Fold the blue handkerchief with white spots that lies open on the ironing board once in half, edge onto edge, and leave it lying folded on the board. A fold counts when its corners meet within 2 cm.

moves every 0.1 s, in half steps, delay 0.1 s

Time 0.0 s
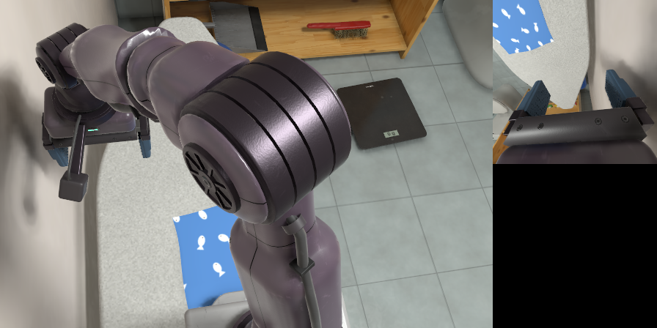C563 R465650324500600500401500485094e506557278

hold
R510506500
R529514498
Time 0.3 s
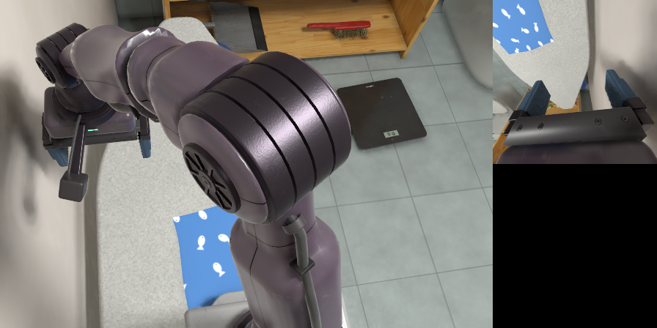C563 R465650324500600500401500484094e506557278

R555530498500498500500
R578544496500496500500
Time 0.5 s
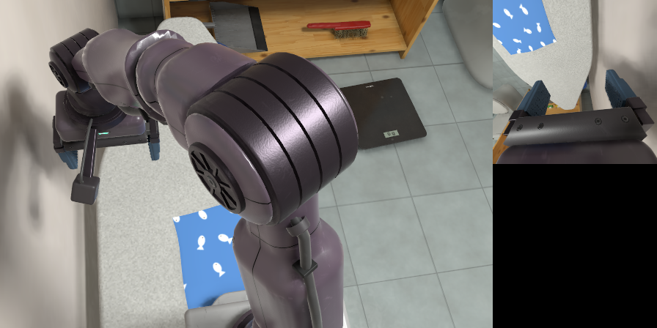C563 R471653324500600500401500484094e507557278

R590556495500496500500
R590560495
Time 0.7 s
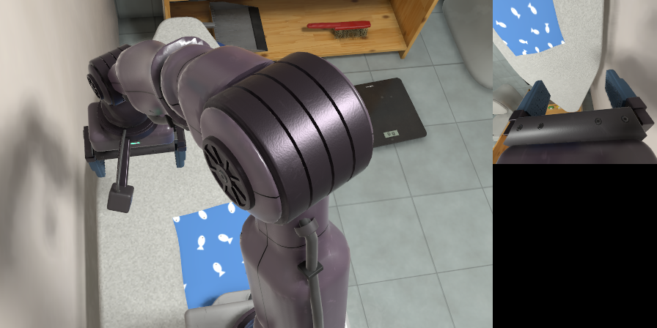C563 R478657323500600500402500483094e508557278

R586566495500496500500
R581572496
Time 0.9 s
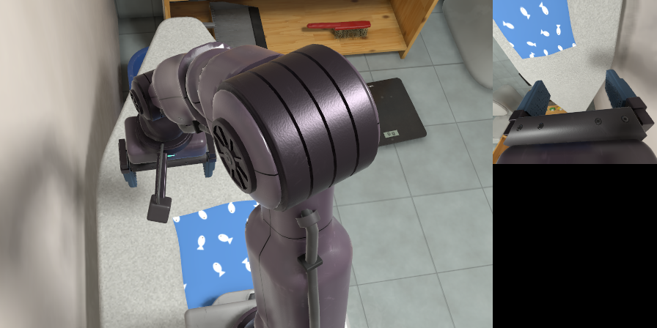C563 R488664323500600500402500482094e510557280

R574578495500496498500
R567584496
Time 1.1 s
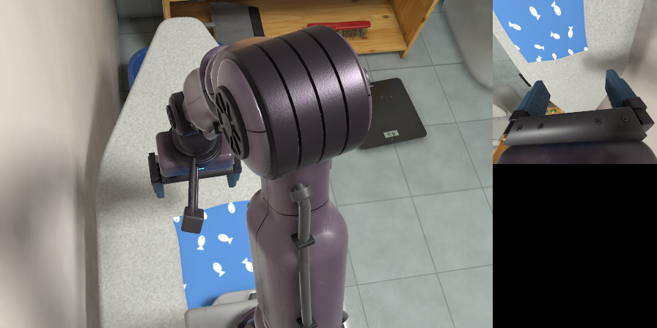C563 R496672323499600500402499480094e510559285

R557590496500498500500
R547596497500498500500
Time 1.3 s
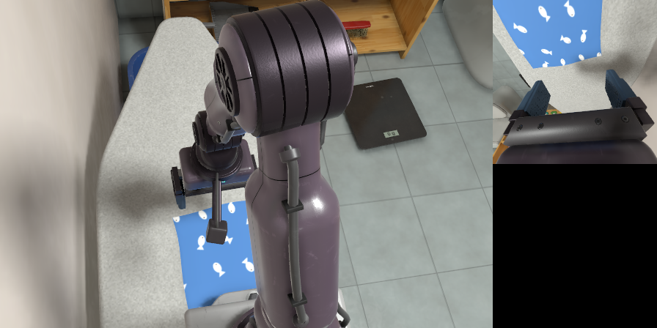C563 R504684322500600500402500479094e510565298

R535592499500498498500
R520582499500498498500
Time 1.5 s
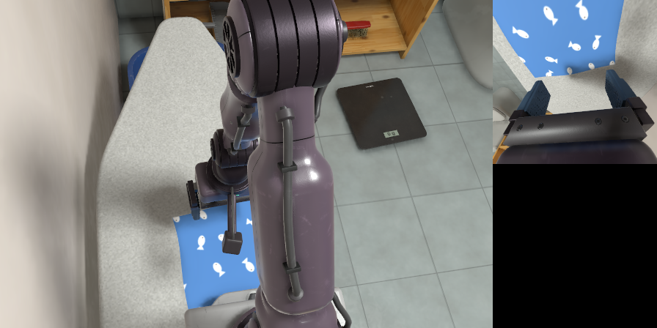C563 R508695322500600500402500478094e511572309

R510562500
R504542501
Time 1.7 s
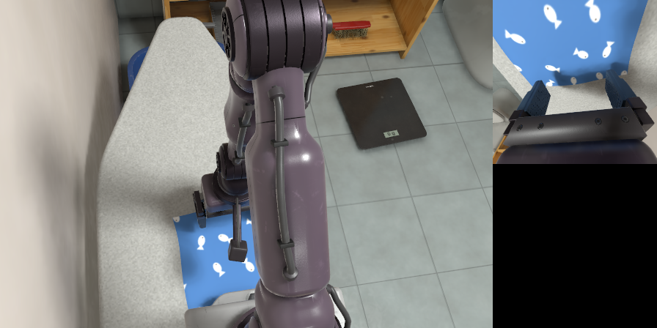C563 R510702322500600500403500478094e510579315

R502522500
hold
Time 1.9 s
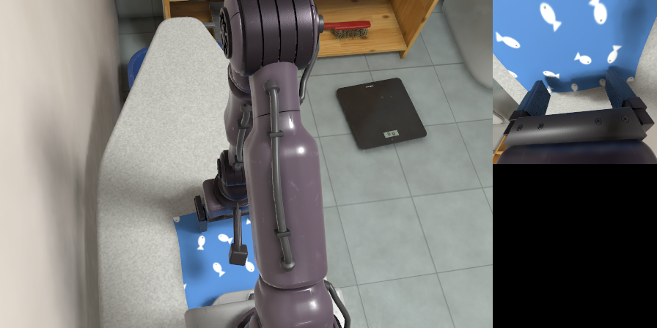C563 R510705322500600500403500478094e510581318

hold
hold
R500502500
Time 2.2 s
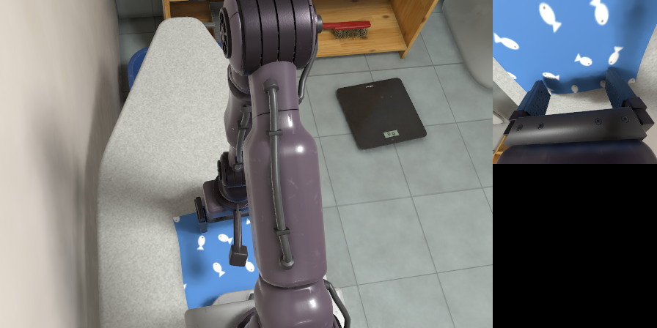C563 R510705322500600500403500478094e510581318

R500508500
R500512500
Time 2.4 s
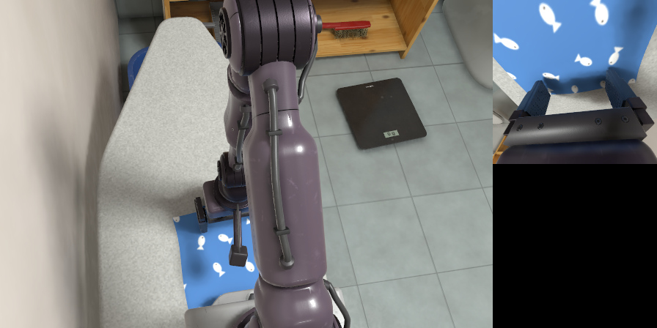C563 R510706322500600500403500478094e510582318

R500512500
R500510502
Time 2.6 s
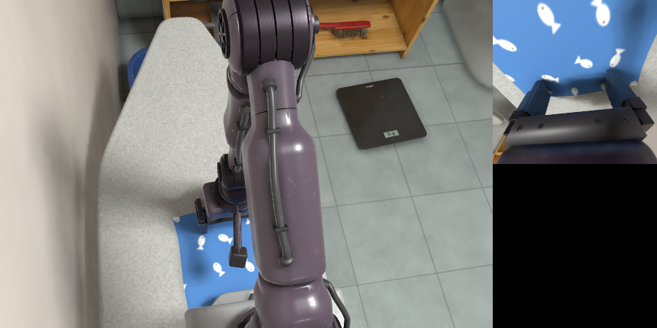C563 R510707322500600500403500478094e510583319

R500510502
R500500500
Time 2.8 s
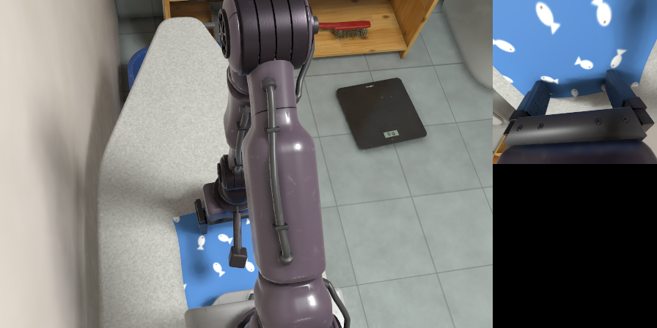C563 R510707322500600500403500478094e510583319

hold
hold
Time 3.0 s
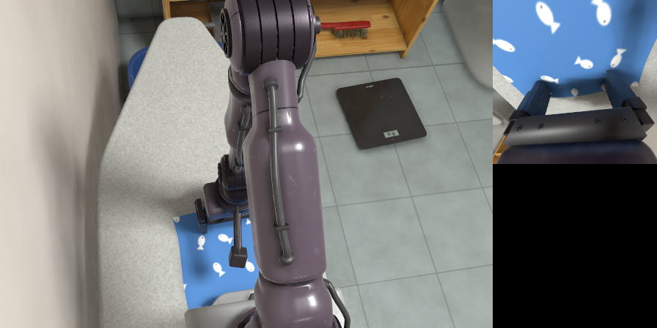C563 R510707322500600500403500478094e510583319

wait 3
R500502502
R499504504
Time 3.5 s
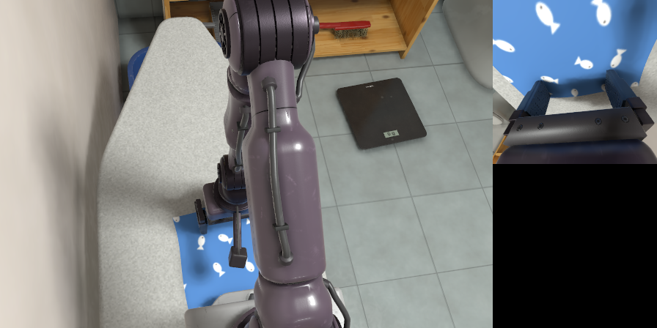C563 R510707322500600500403500478094e510583319

R498504514
R494504525500500500500
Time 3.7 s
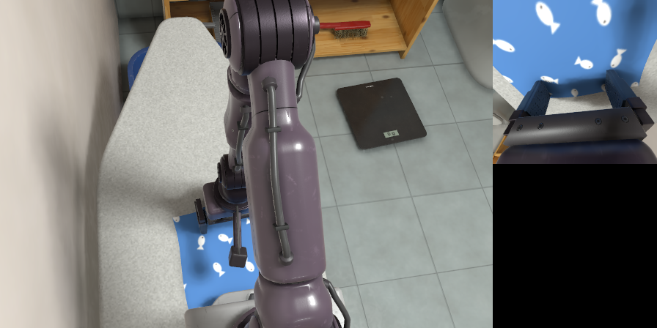C563 R510707322500600500403500478094e510583319

R490504537
R488504551
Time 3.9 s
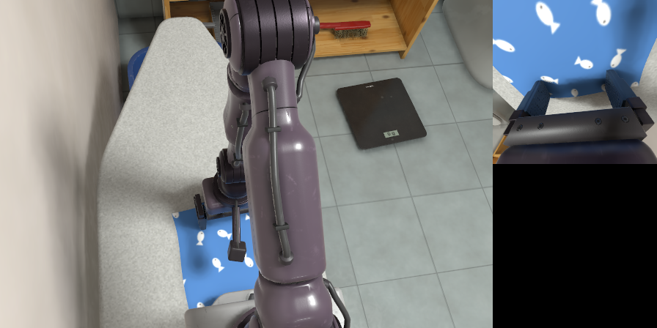C563 R509707326500600499403500478094e510584320

R487504559
R486504563
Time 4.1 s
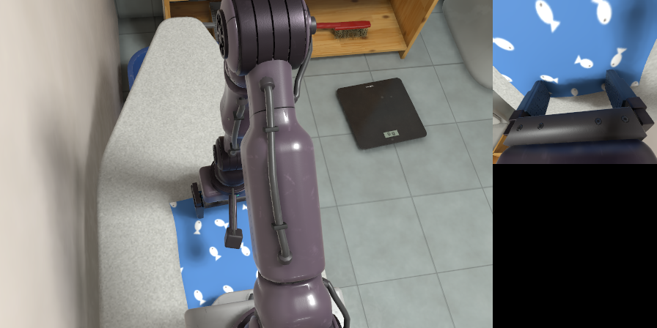C563 R507707332500600500403500477094e509584320

R486506565
R486504567
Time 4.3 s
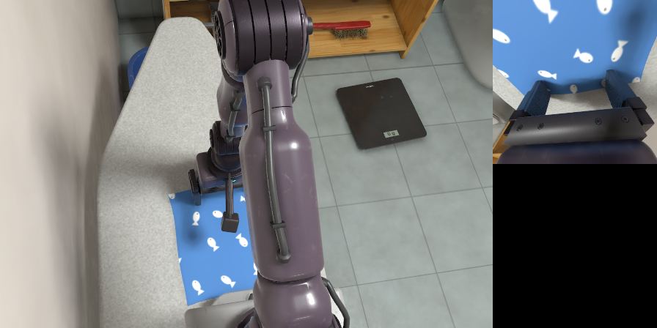C563 R506707338500600499403500477094e509586321

R487504557
R489504545
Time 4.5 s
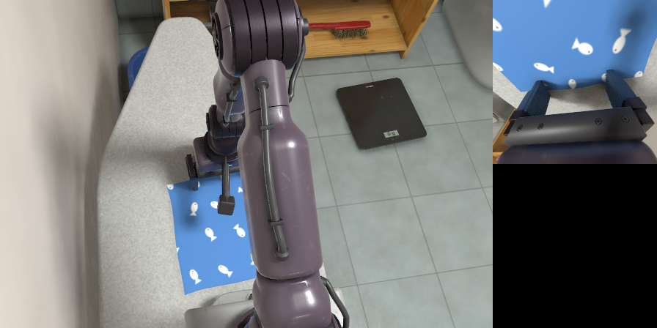C563 R505707343500600499403500478094e509587321

R493504533
R494504523
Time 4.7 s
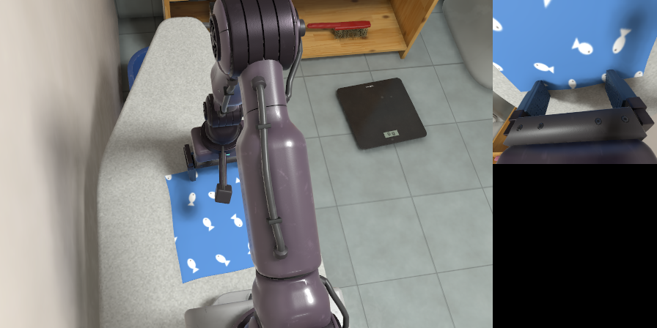C563 R504707348500600499403500478094e508588322

R496504514
hold
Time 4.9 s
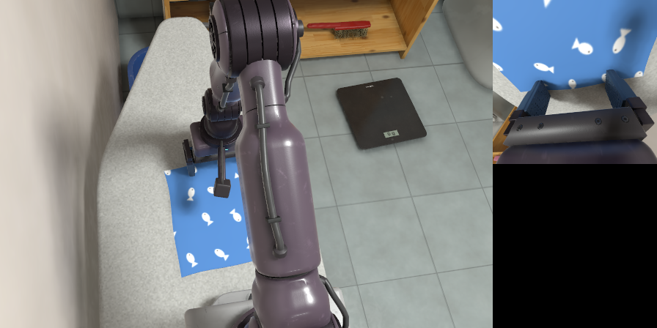C563 R503707350500600499403500478094e508589323

hold
R500492502
R500482500502498500497
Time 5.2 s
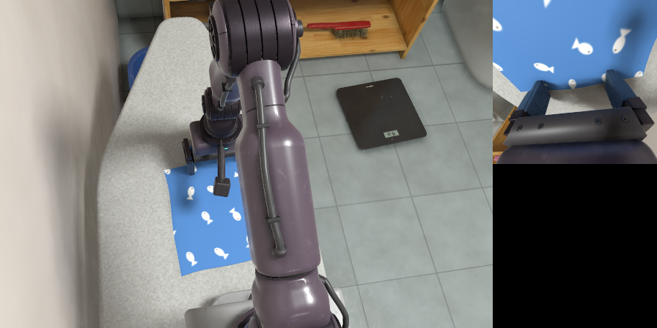C563 R503707350500600499403500478094e508589323

R501482494500488500500
R504488488500474500495
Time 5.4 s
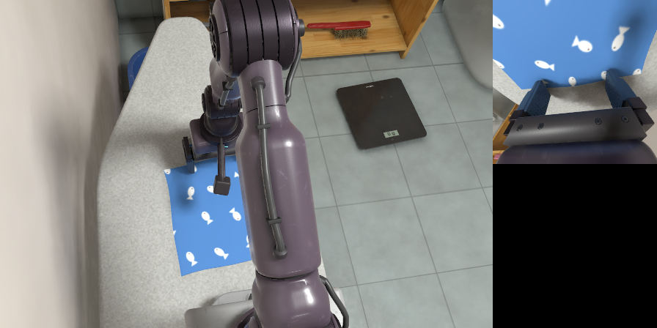C563 R503706350500600500403500477091e508587322

R507490481500456500500
R510490473500442500495
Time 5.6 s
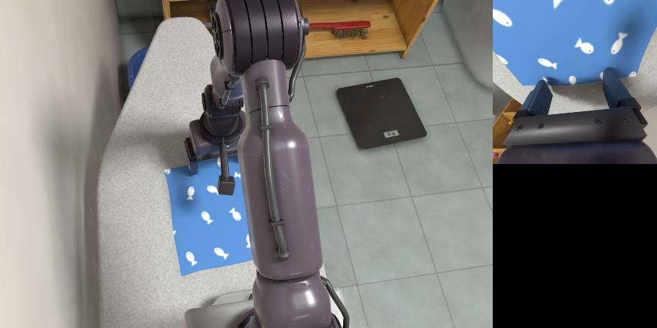C563 R504704349500600500405500468086e509586321

R509490469500436500500
R510490471500436500494
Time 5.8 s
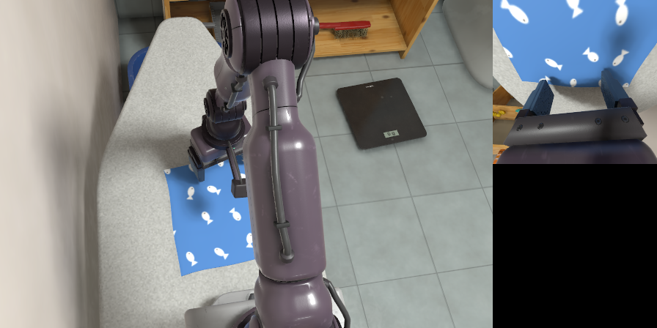C563 R505703346500600500414500449081e511584320

R510490471500436500500
R510490471500436500495
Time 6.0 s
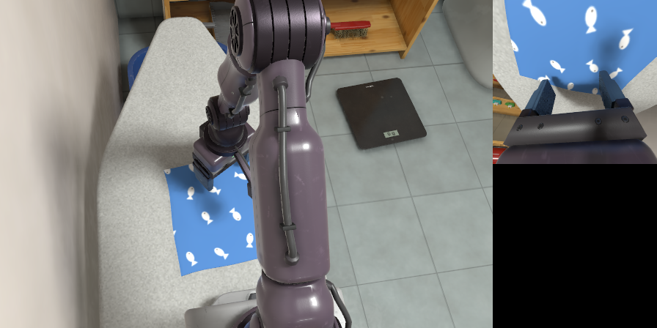C563 R506702343500600500429500430075e513582319

R509492469500436500500
R511492469500436500494
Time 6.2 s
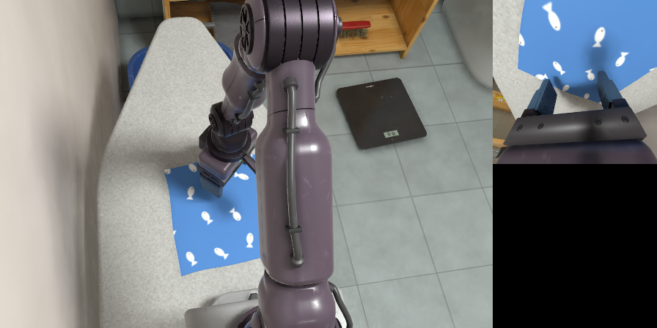C563 R507701340500600500448500415070e515581318

R509494469498436500500
R510498471498436500500
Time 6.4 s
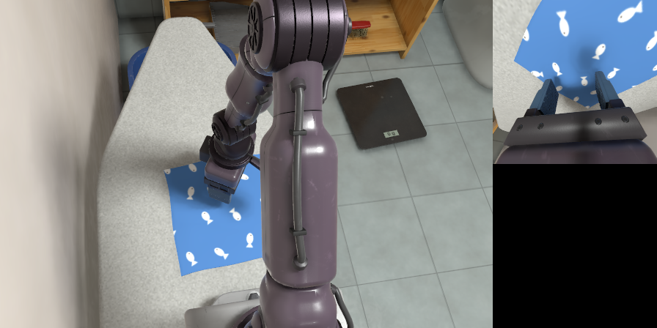C563 R508700336500600500470500405064e516579317

R510500471500444500500
R508504471500454500500
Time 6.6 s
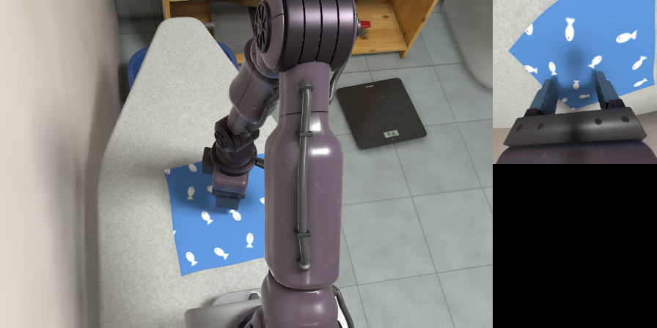C563 R509700333500600500493500400064e518578316

R508510477500466500500
R507516483500480500497
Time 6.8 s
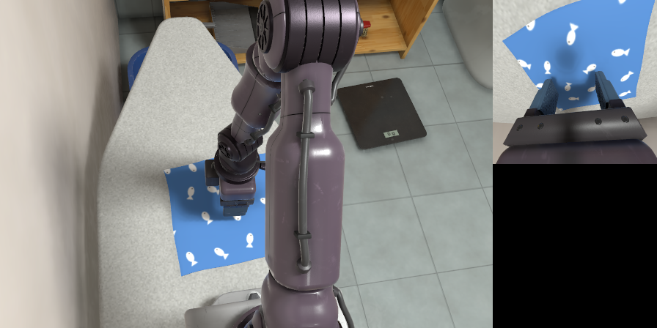C563 R510700330500600500511500401064e518578316

R503514490500490500500
R500510498
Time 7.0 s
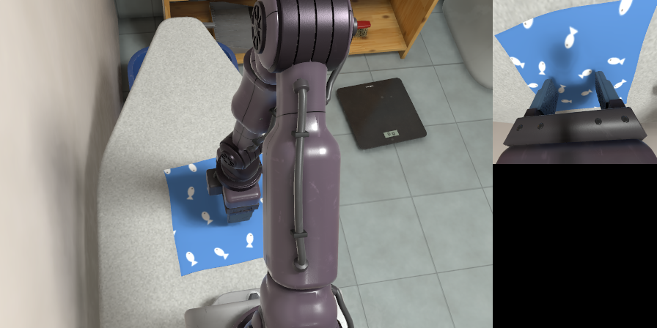C563 R511702328500600500520500402063e516579317

hold
hold
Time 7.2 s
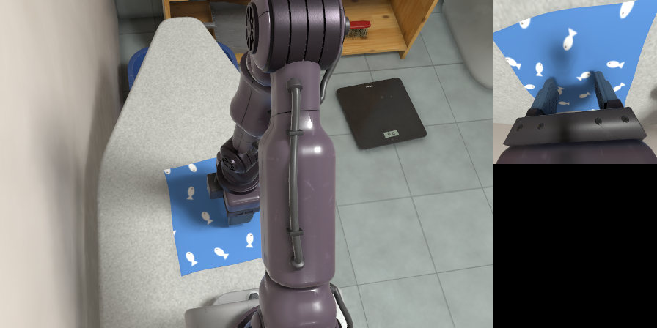C563 R511703328500600500522500402061e515580317

hold
hold
hold
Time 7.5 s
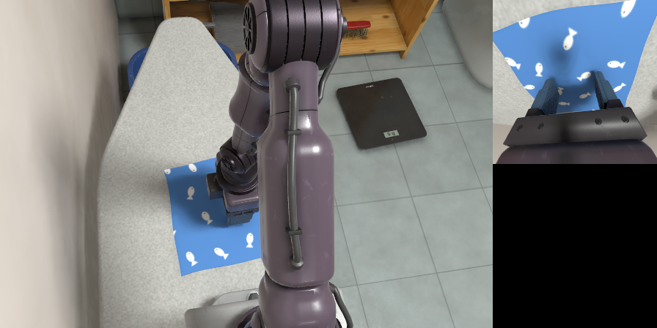C563 R511703328500600500521500402061e515580317

R500502500
R500508500
R500512500
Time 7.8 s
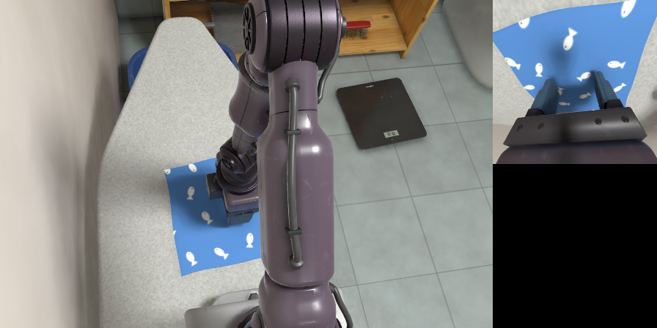C563 R511703328500600500521500402061e515580317

R502512500
R500510500500502500500
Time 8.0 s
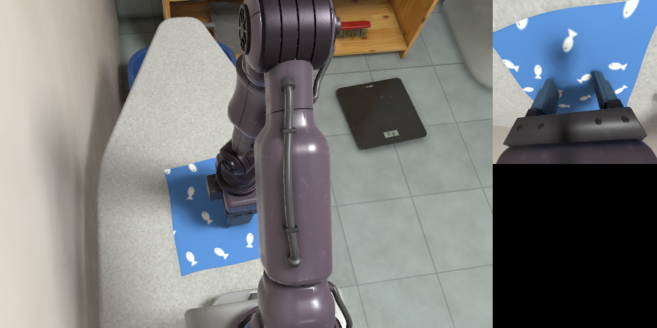C563 R511705328500600500521500402061e514581318

R500510500
R500512500
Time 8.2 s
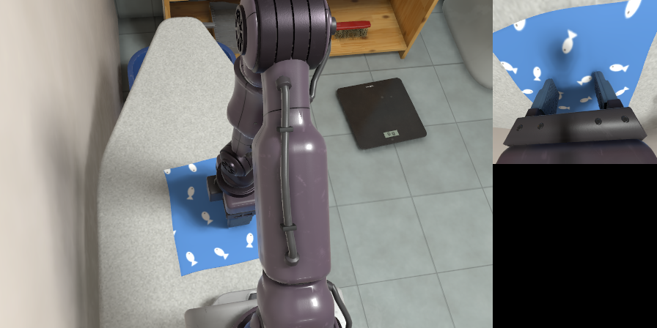C563 R511706328500600500521500402061e513582319

R500512500
R500512500
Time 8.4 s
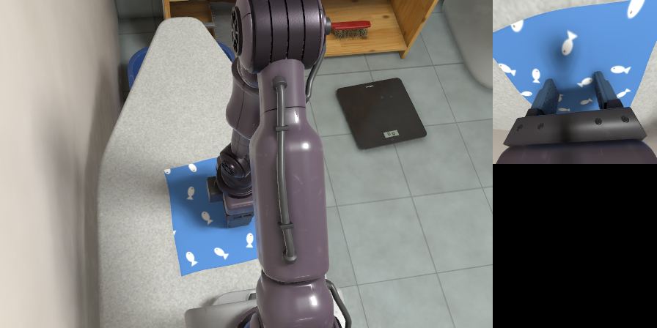C563 R511707328500600500520500402061e513583320

R500500500
hold
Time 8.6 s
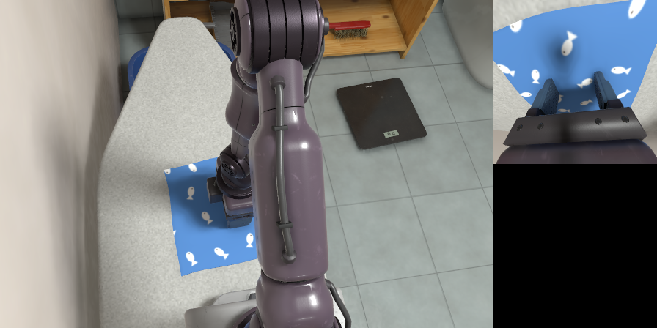C563 R511707328500600500520500402061e512584320

hold
hold
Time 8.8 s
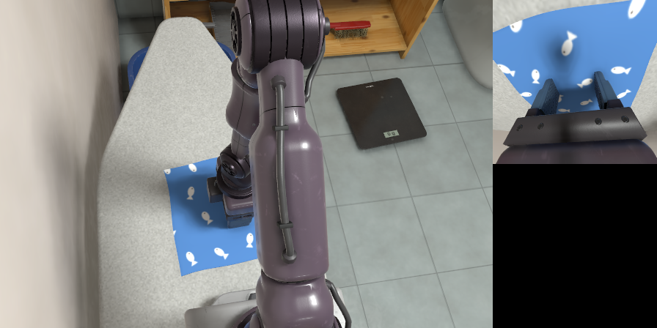C563 R511707328500600500520500402061e513584320

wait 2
R500502500
R500504500500500500490
R498504502500500500490
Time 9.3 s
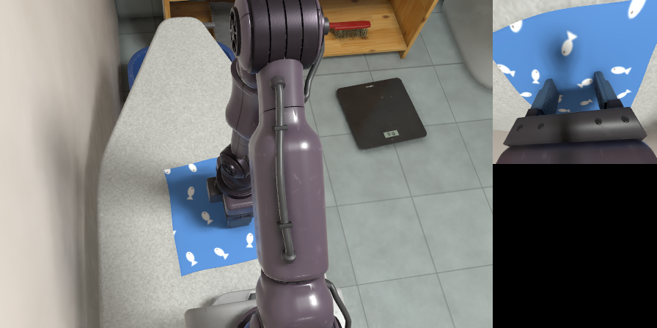C563 R511707328500600500520500402056e512584320

R497504504500500500490
R499504504500500500490
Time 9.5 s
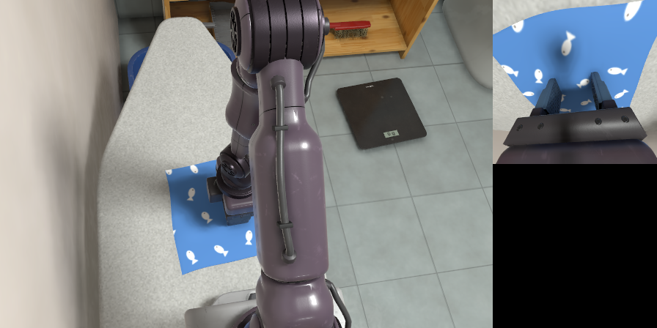C563 R511707328500600500520500402051e512584320

R499504506500500500490
R499504506500500500490
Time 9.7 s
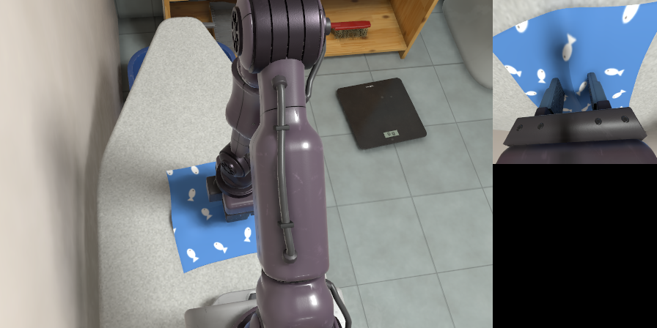C563 R511707328500600500520500402036e513584320

R499504506500500500490
R499504506500500500490
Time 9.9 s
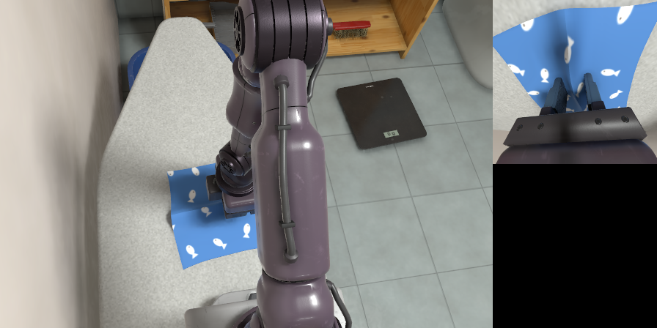C563 R510707329500600500520500402026e513584320

R499504506500500500490
R499504504500500500490
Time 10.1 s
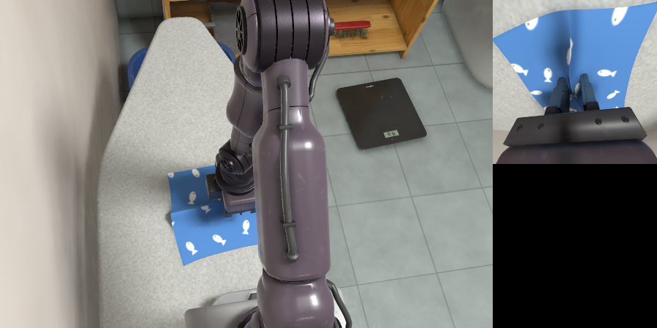C563 R510707329500600500520500402016e514584320

R500504502500500500492
R500504500500500500494
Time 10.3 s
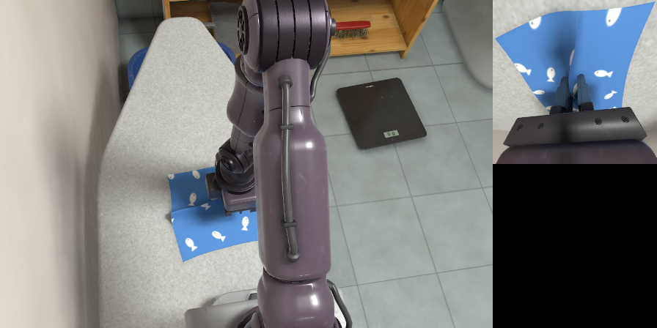C563 R510707330500600500520500402007e514584321

hold
hold
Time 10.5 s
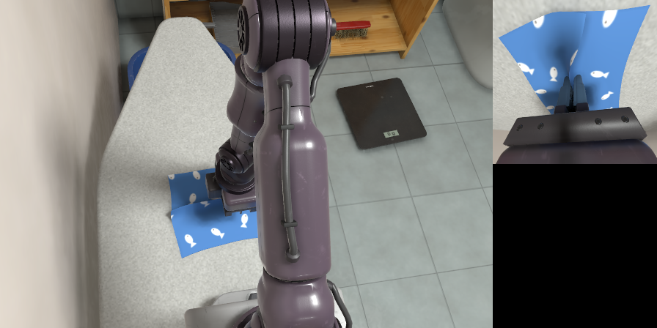C563 R510707330500600500520500402003e514584321

R500494500
R500482498
R503466494
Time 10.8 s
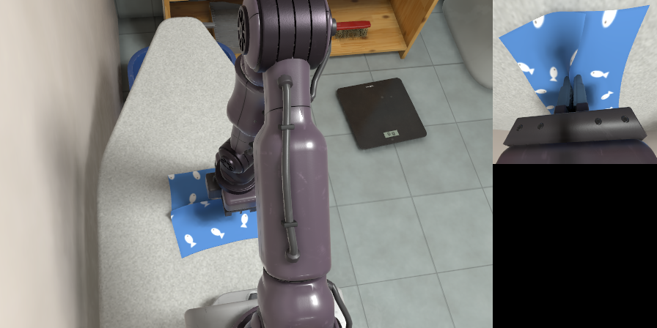C563 R510706330500600500520500402003e515583320

R504452486
R504444474
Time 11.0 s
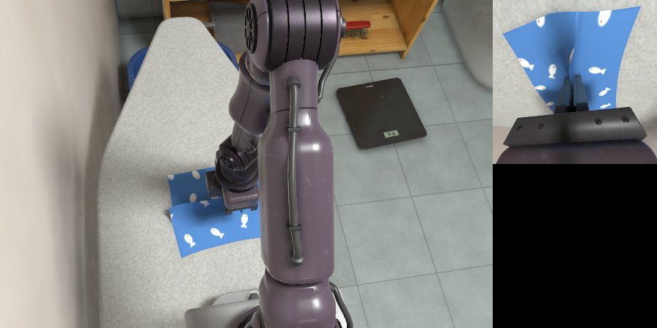C563 R510704329500600500520500402003e516581318

R507444465
R510448459
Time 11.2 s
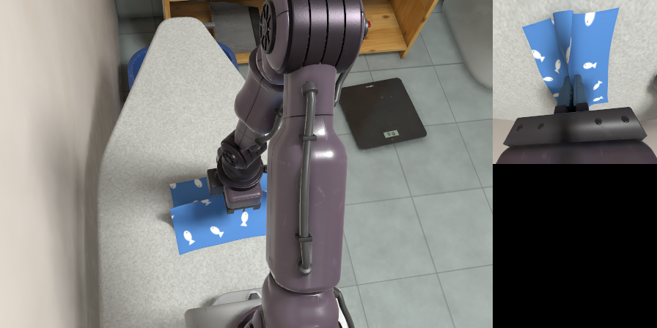C563 R511696326500600500520500402003e520572310

R508456461
R504468474
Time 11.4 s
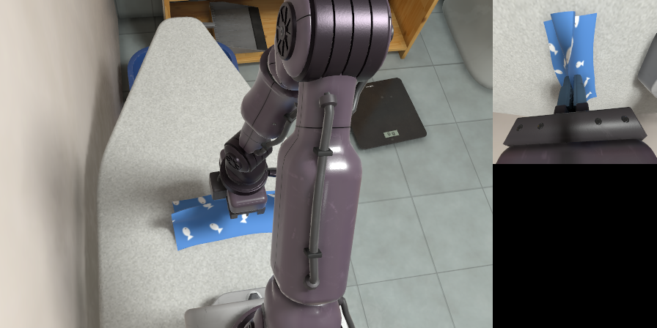C563 R512692322500600500520500402003e521570307

R501480496
R494492523
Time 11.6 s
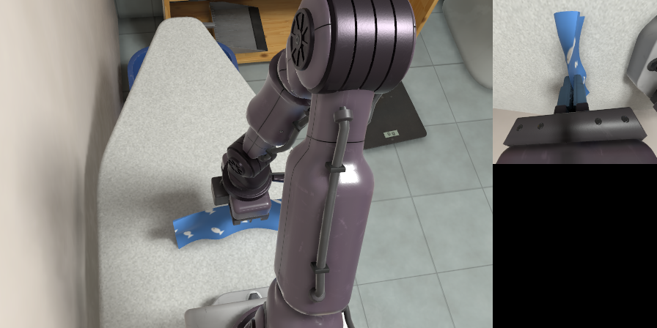C563 R512687319500600500520500402003e523566302

R491502547
R489512557
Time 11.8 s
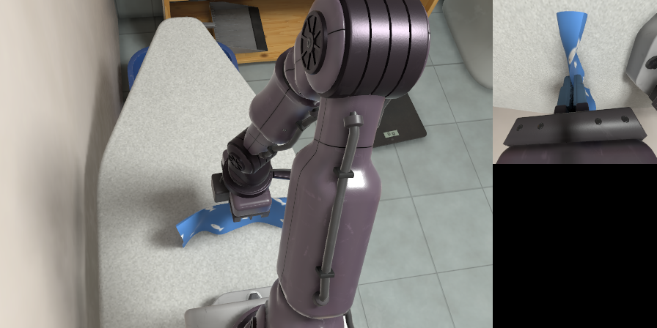C563 R512687321500600500520500402003e524566302

R487522561
R486532563
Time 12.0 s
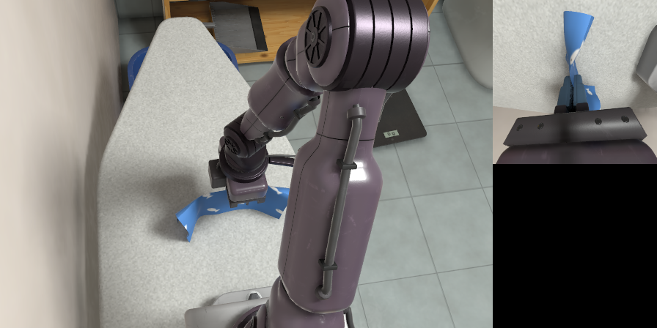C563 R511688327500600500520500402003e525569305

R487540561
R489544557
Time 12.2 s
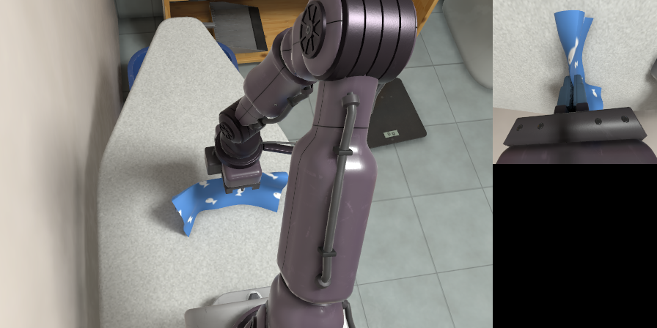C563 R509691334500600500520500402003e525573311

R490546555
R490546551
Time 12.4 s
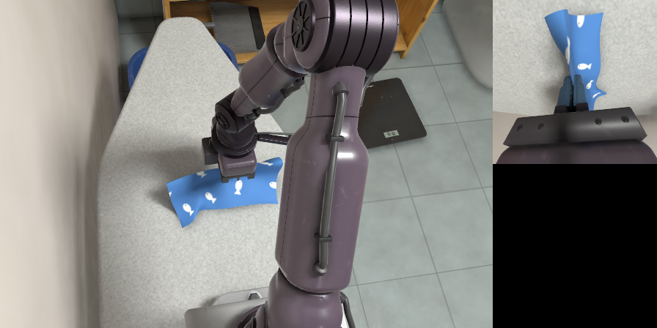C563 R508697342500600500520500402003e524581318

R491542545
R492534537
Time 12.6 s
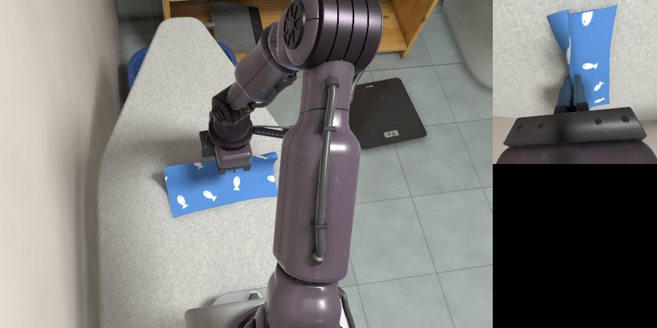C563 R507701346500600500520500402003e524584321

R494524527
R496512514
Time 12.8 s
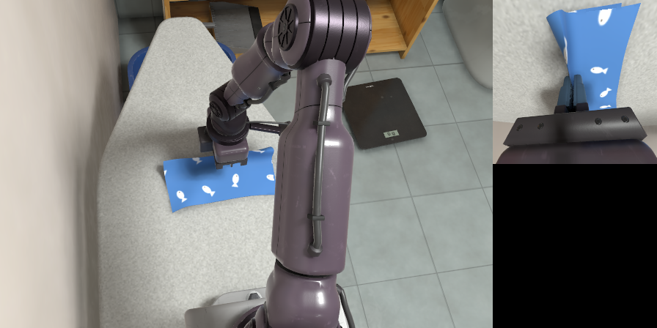C563 R506705350500600500520500402003e524588324

hold
hold
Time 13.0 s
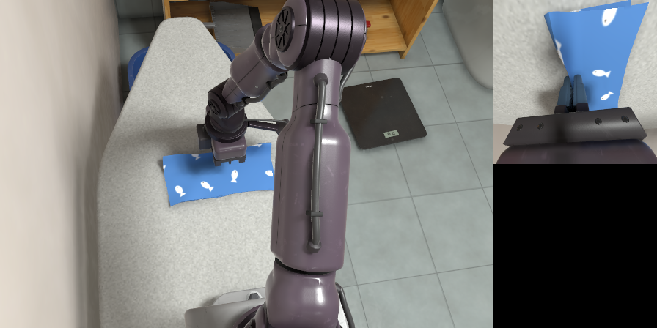C563 R505707352500600500520500402003e523590325

hold
R499500508500500500513
R497500518500500500529
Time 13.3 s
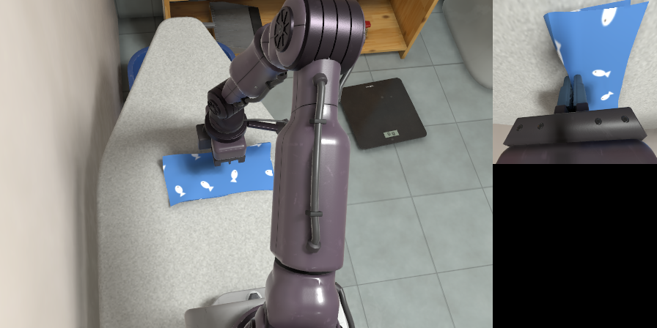C563 R505707352500600500520500402003e523590325

R496500528
R493500533500500500508
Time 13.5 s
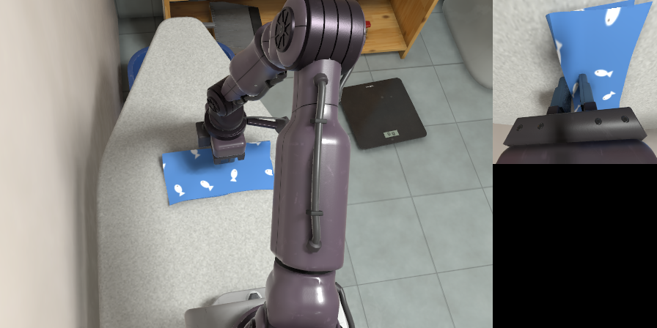C563 R505706354500600500520500402032e524591326

R493500535
R493498535
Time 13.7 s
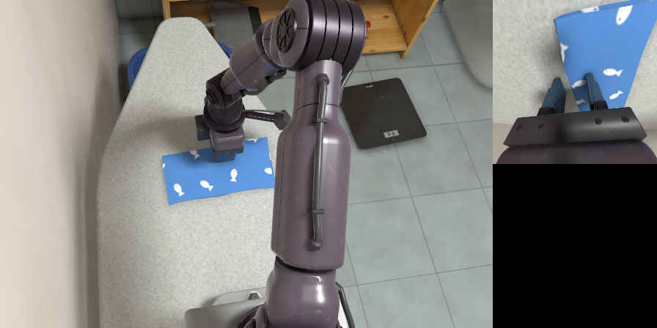C563 R505707357500600500521500402036e524592326

R493492531
R496480528
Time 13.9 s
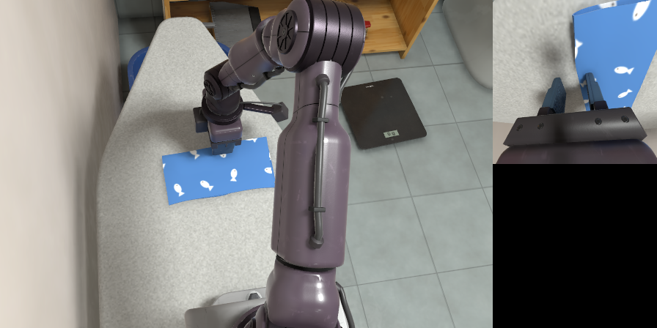C563 R504706361500600500520500402036e525594327

R506462517
R519446505500500500488
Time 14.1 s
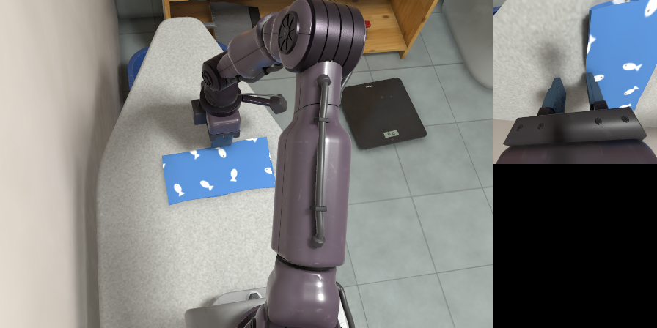C563 R503704364500600500520500402036e526593326

R541448484
R560462465500500500479
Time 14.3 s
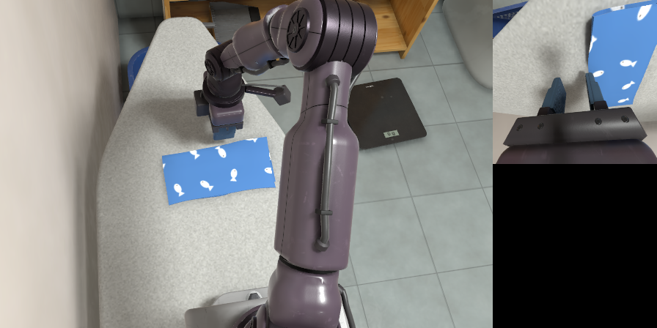C563 R505699365500600500521500402032e527590325

R566484449
R565502447500500500488
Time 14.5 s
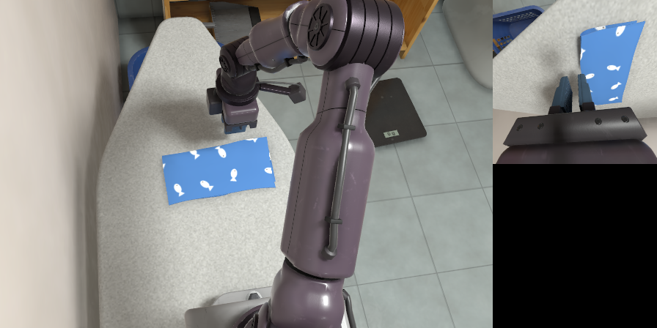C563 R513694360500600500521500402011e533584319

R549522455
R531536468
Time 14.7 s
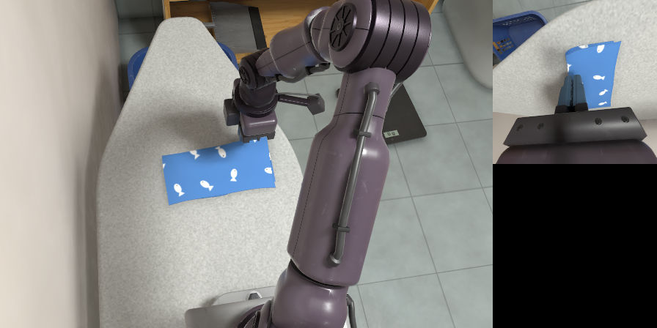C563 R520695354500600500521500402000e536583318

R514540490
R503538507
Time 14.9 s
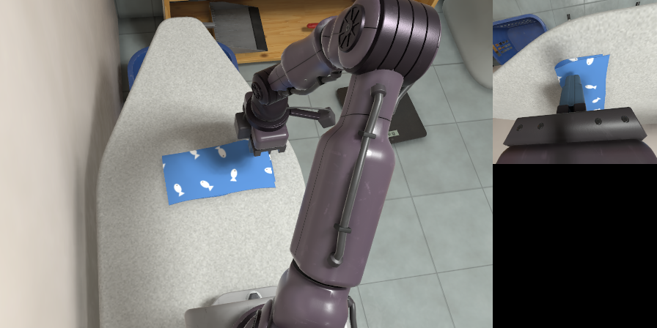C563 R522699351500600500520500402000e536585320

R498530516
R497524520
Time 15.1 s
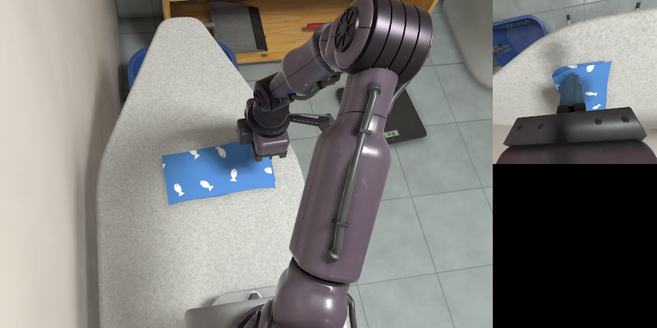C563 R522702352500600500520500402000e536587321

R495518519
R495512518
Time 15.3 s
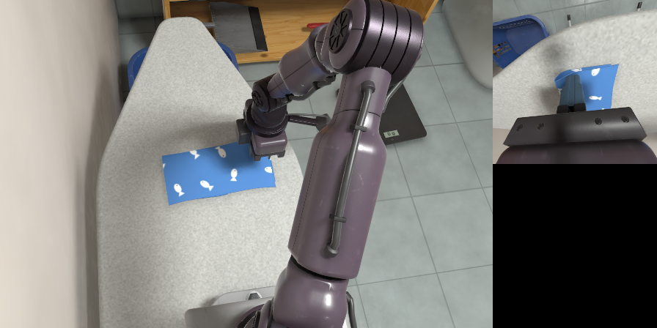C563 R522705354500600500520500402000e536589323

R495506518
R496502516
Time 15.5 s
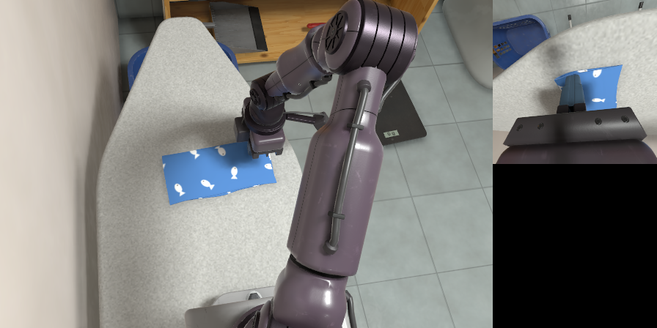C563 R522706356500600500520500402000e536591324

R499500510
hold
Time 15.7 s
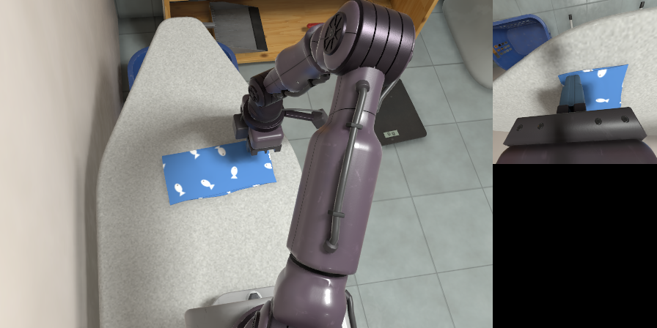C563 R521707358500600500520500402000e536592325

hold
hold
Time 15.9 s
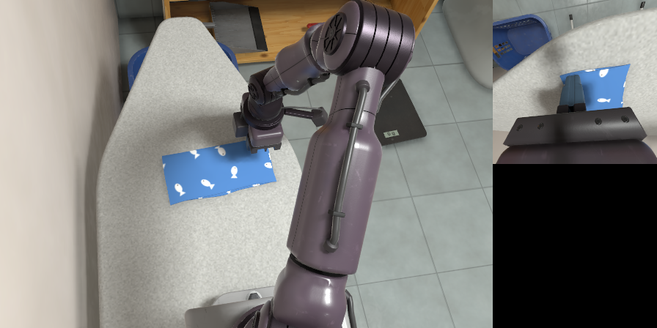C563 R521707359500600500520500402000e536593325

R500498500
R499484506
R496464512500500500524
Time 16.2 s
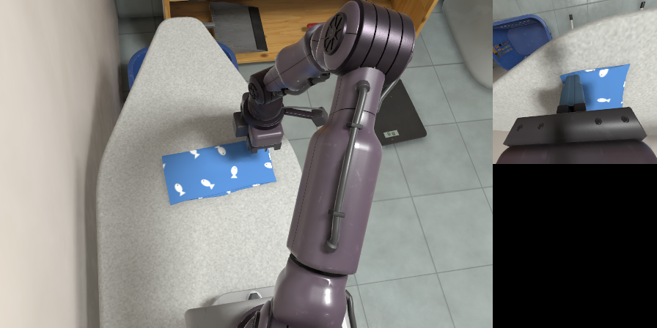C563 R521706359500600500520500402000e536592325

R496438516
R495418518500500500540
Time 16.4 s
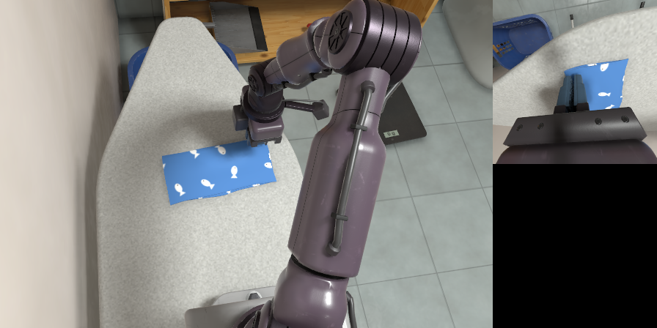C563 R521701360500600500520500402014e536590323

R497404518500500500532
R498400516500500500536
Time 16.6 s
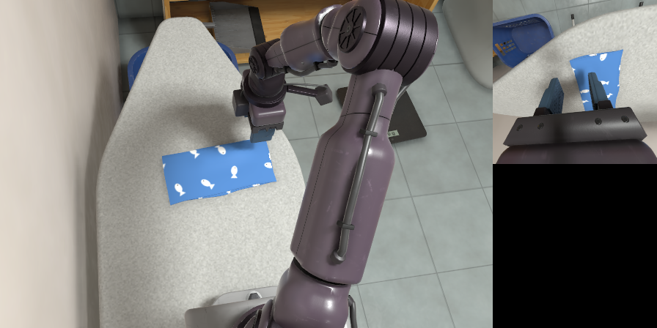C563 R520692362500600500520500402054e537585320

R496412514
R496428512
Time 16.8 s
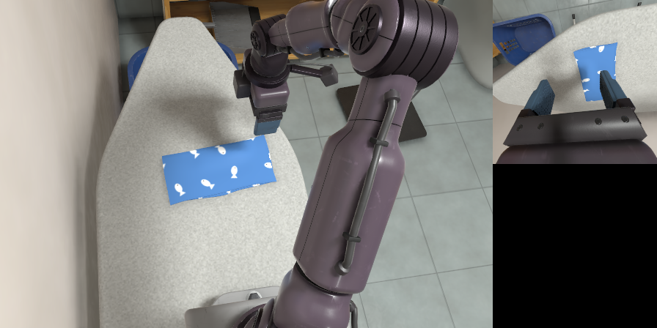C563 R520681364500600500520500402080e538580315

R499446510
R501464506
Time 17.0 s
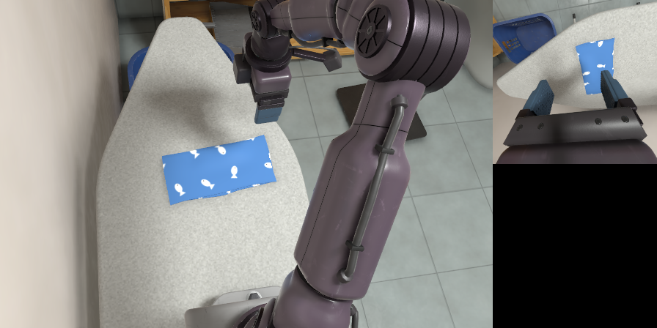C563 R520674365500600500521500402080e538576312

R500482502
hold
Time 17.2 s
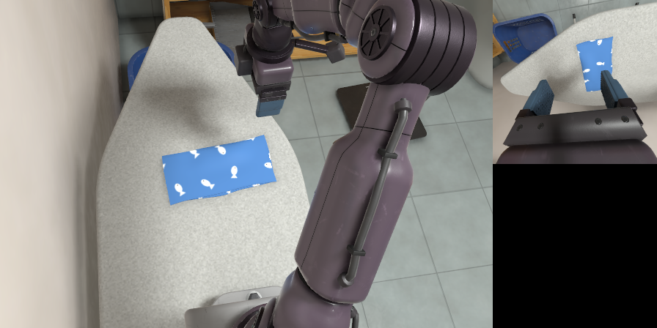C563 R520671365500600500520500402080e538575310

hold
hold
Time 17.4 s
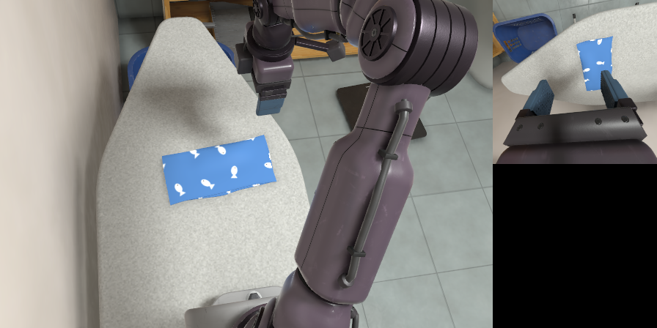C563 R520670365500600500520500402080e538574310

hold
hold
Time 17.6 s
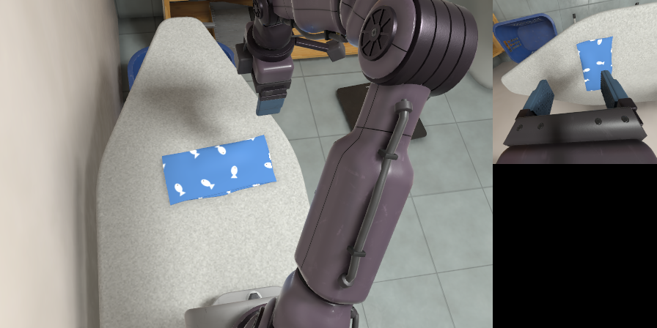C563 R520670365500600500520500402080e538574310

hold
hold
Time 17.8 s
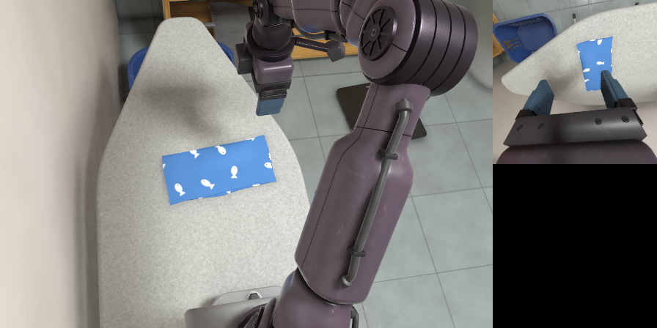C563 R520670365500600500520500402080e538574310

hold
hold
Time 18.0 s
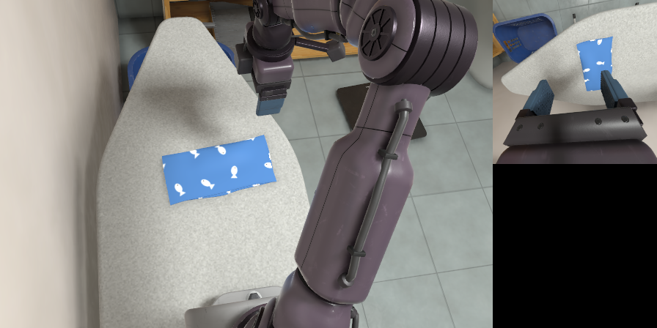C563 R520670365500600500520500402080e538574310

done
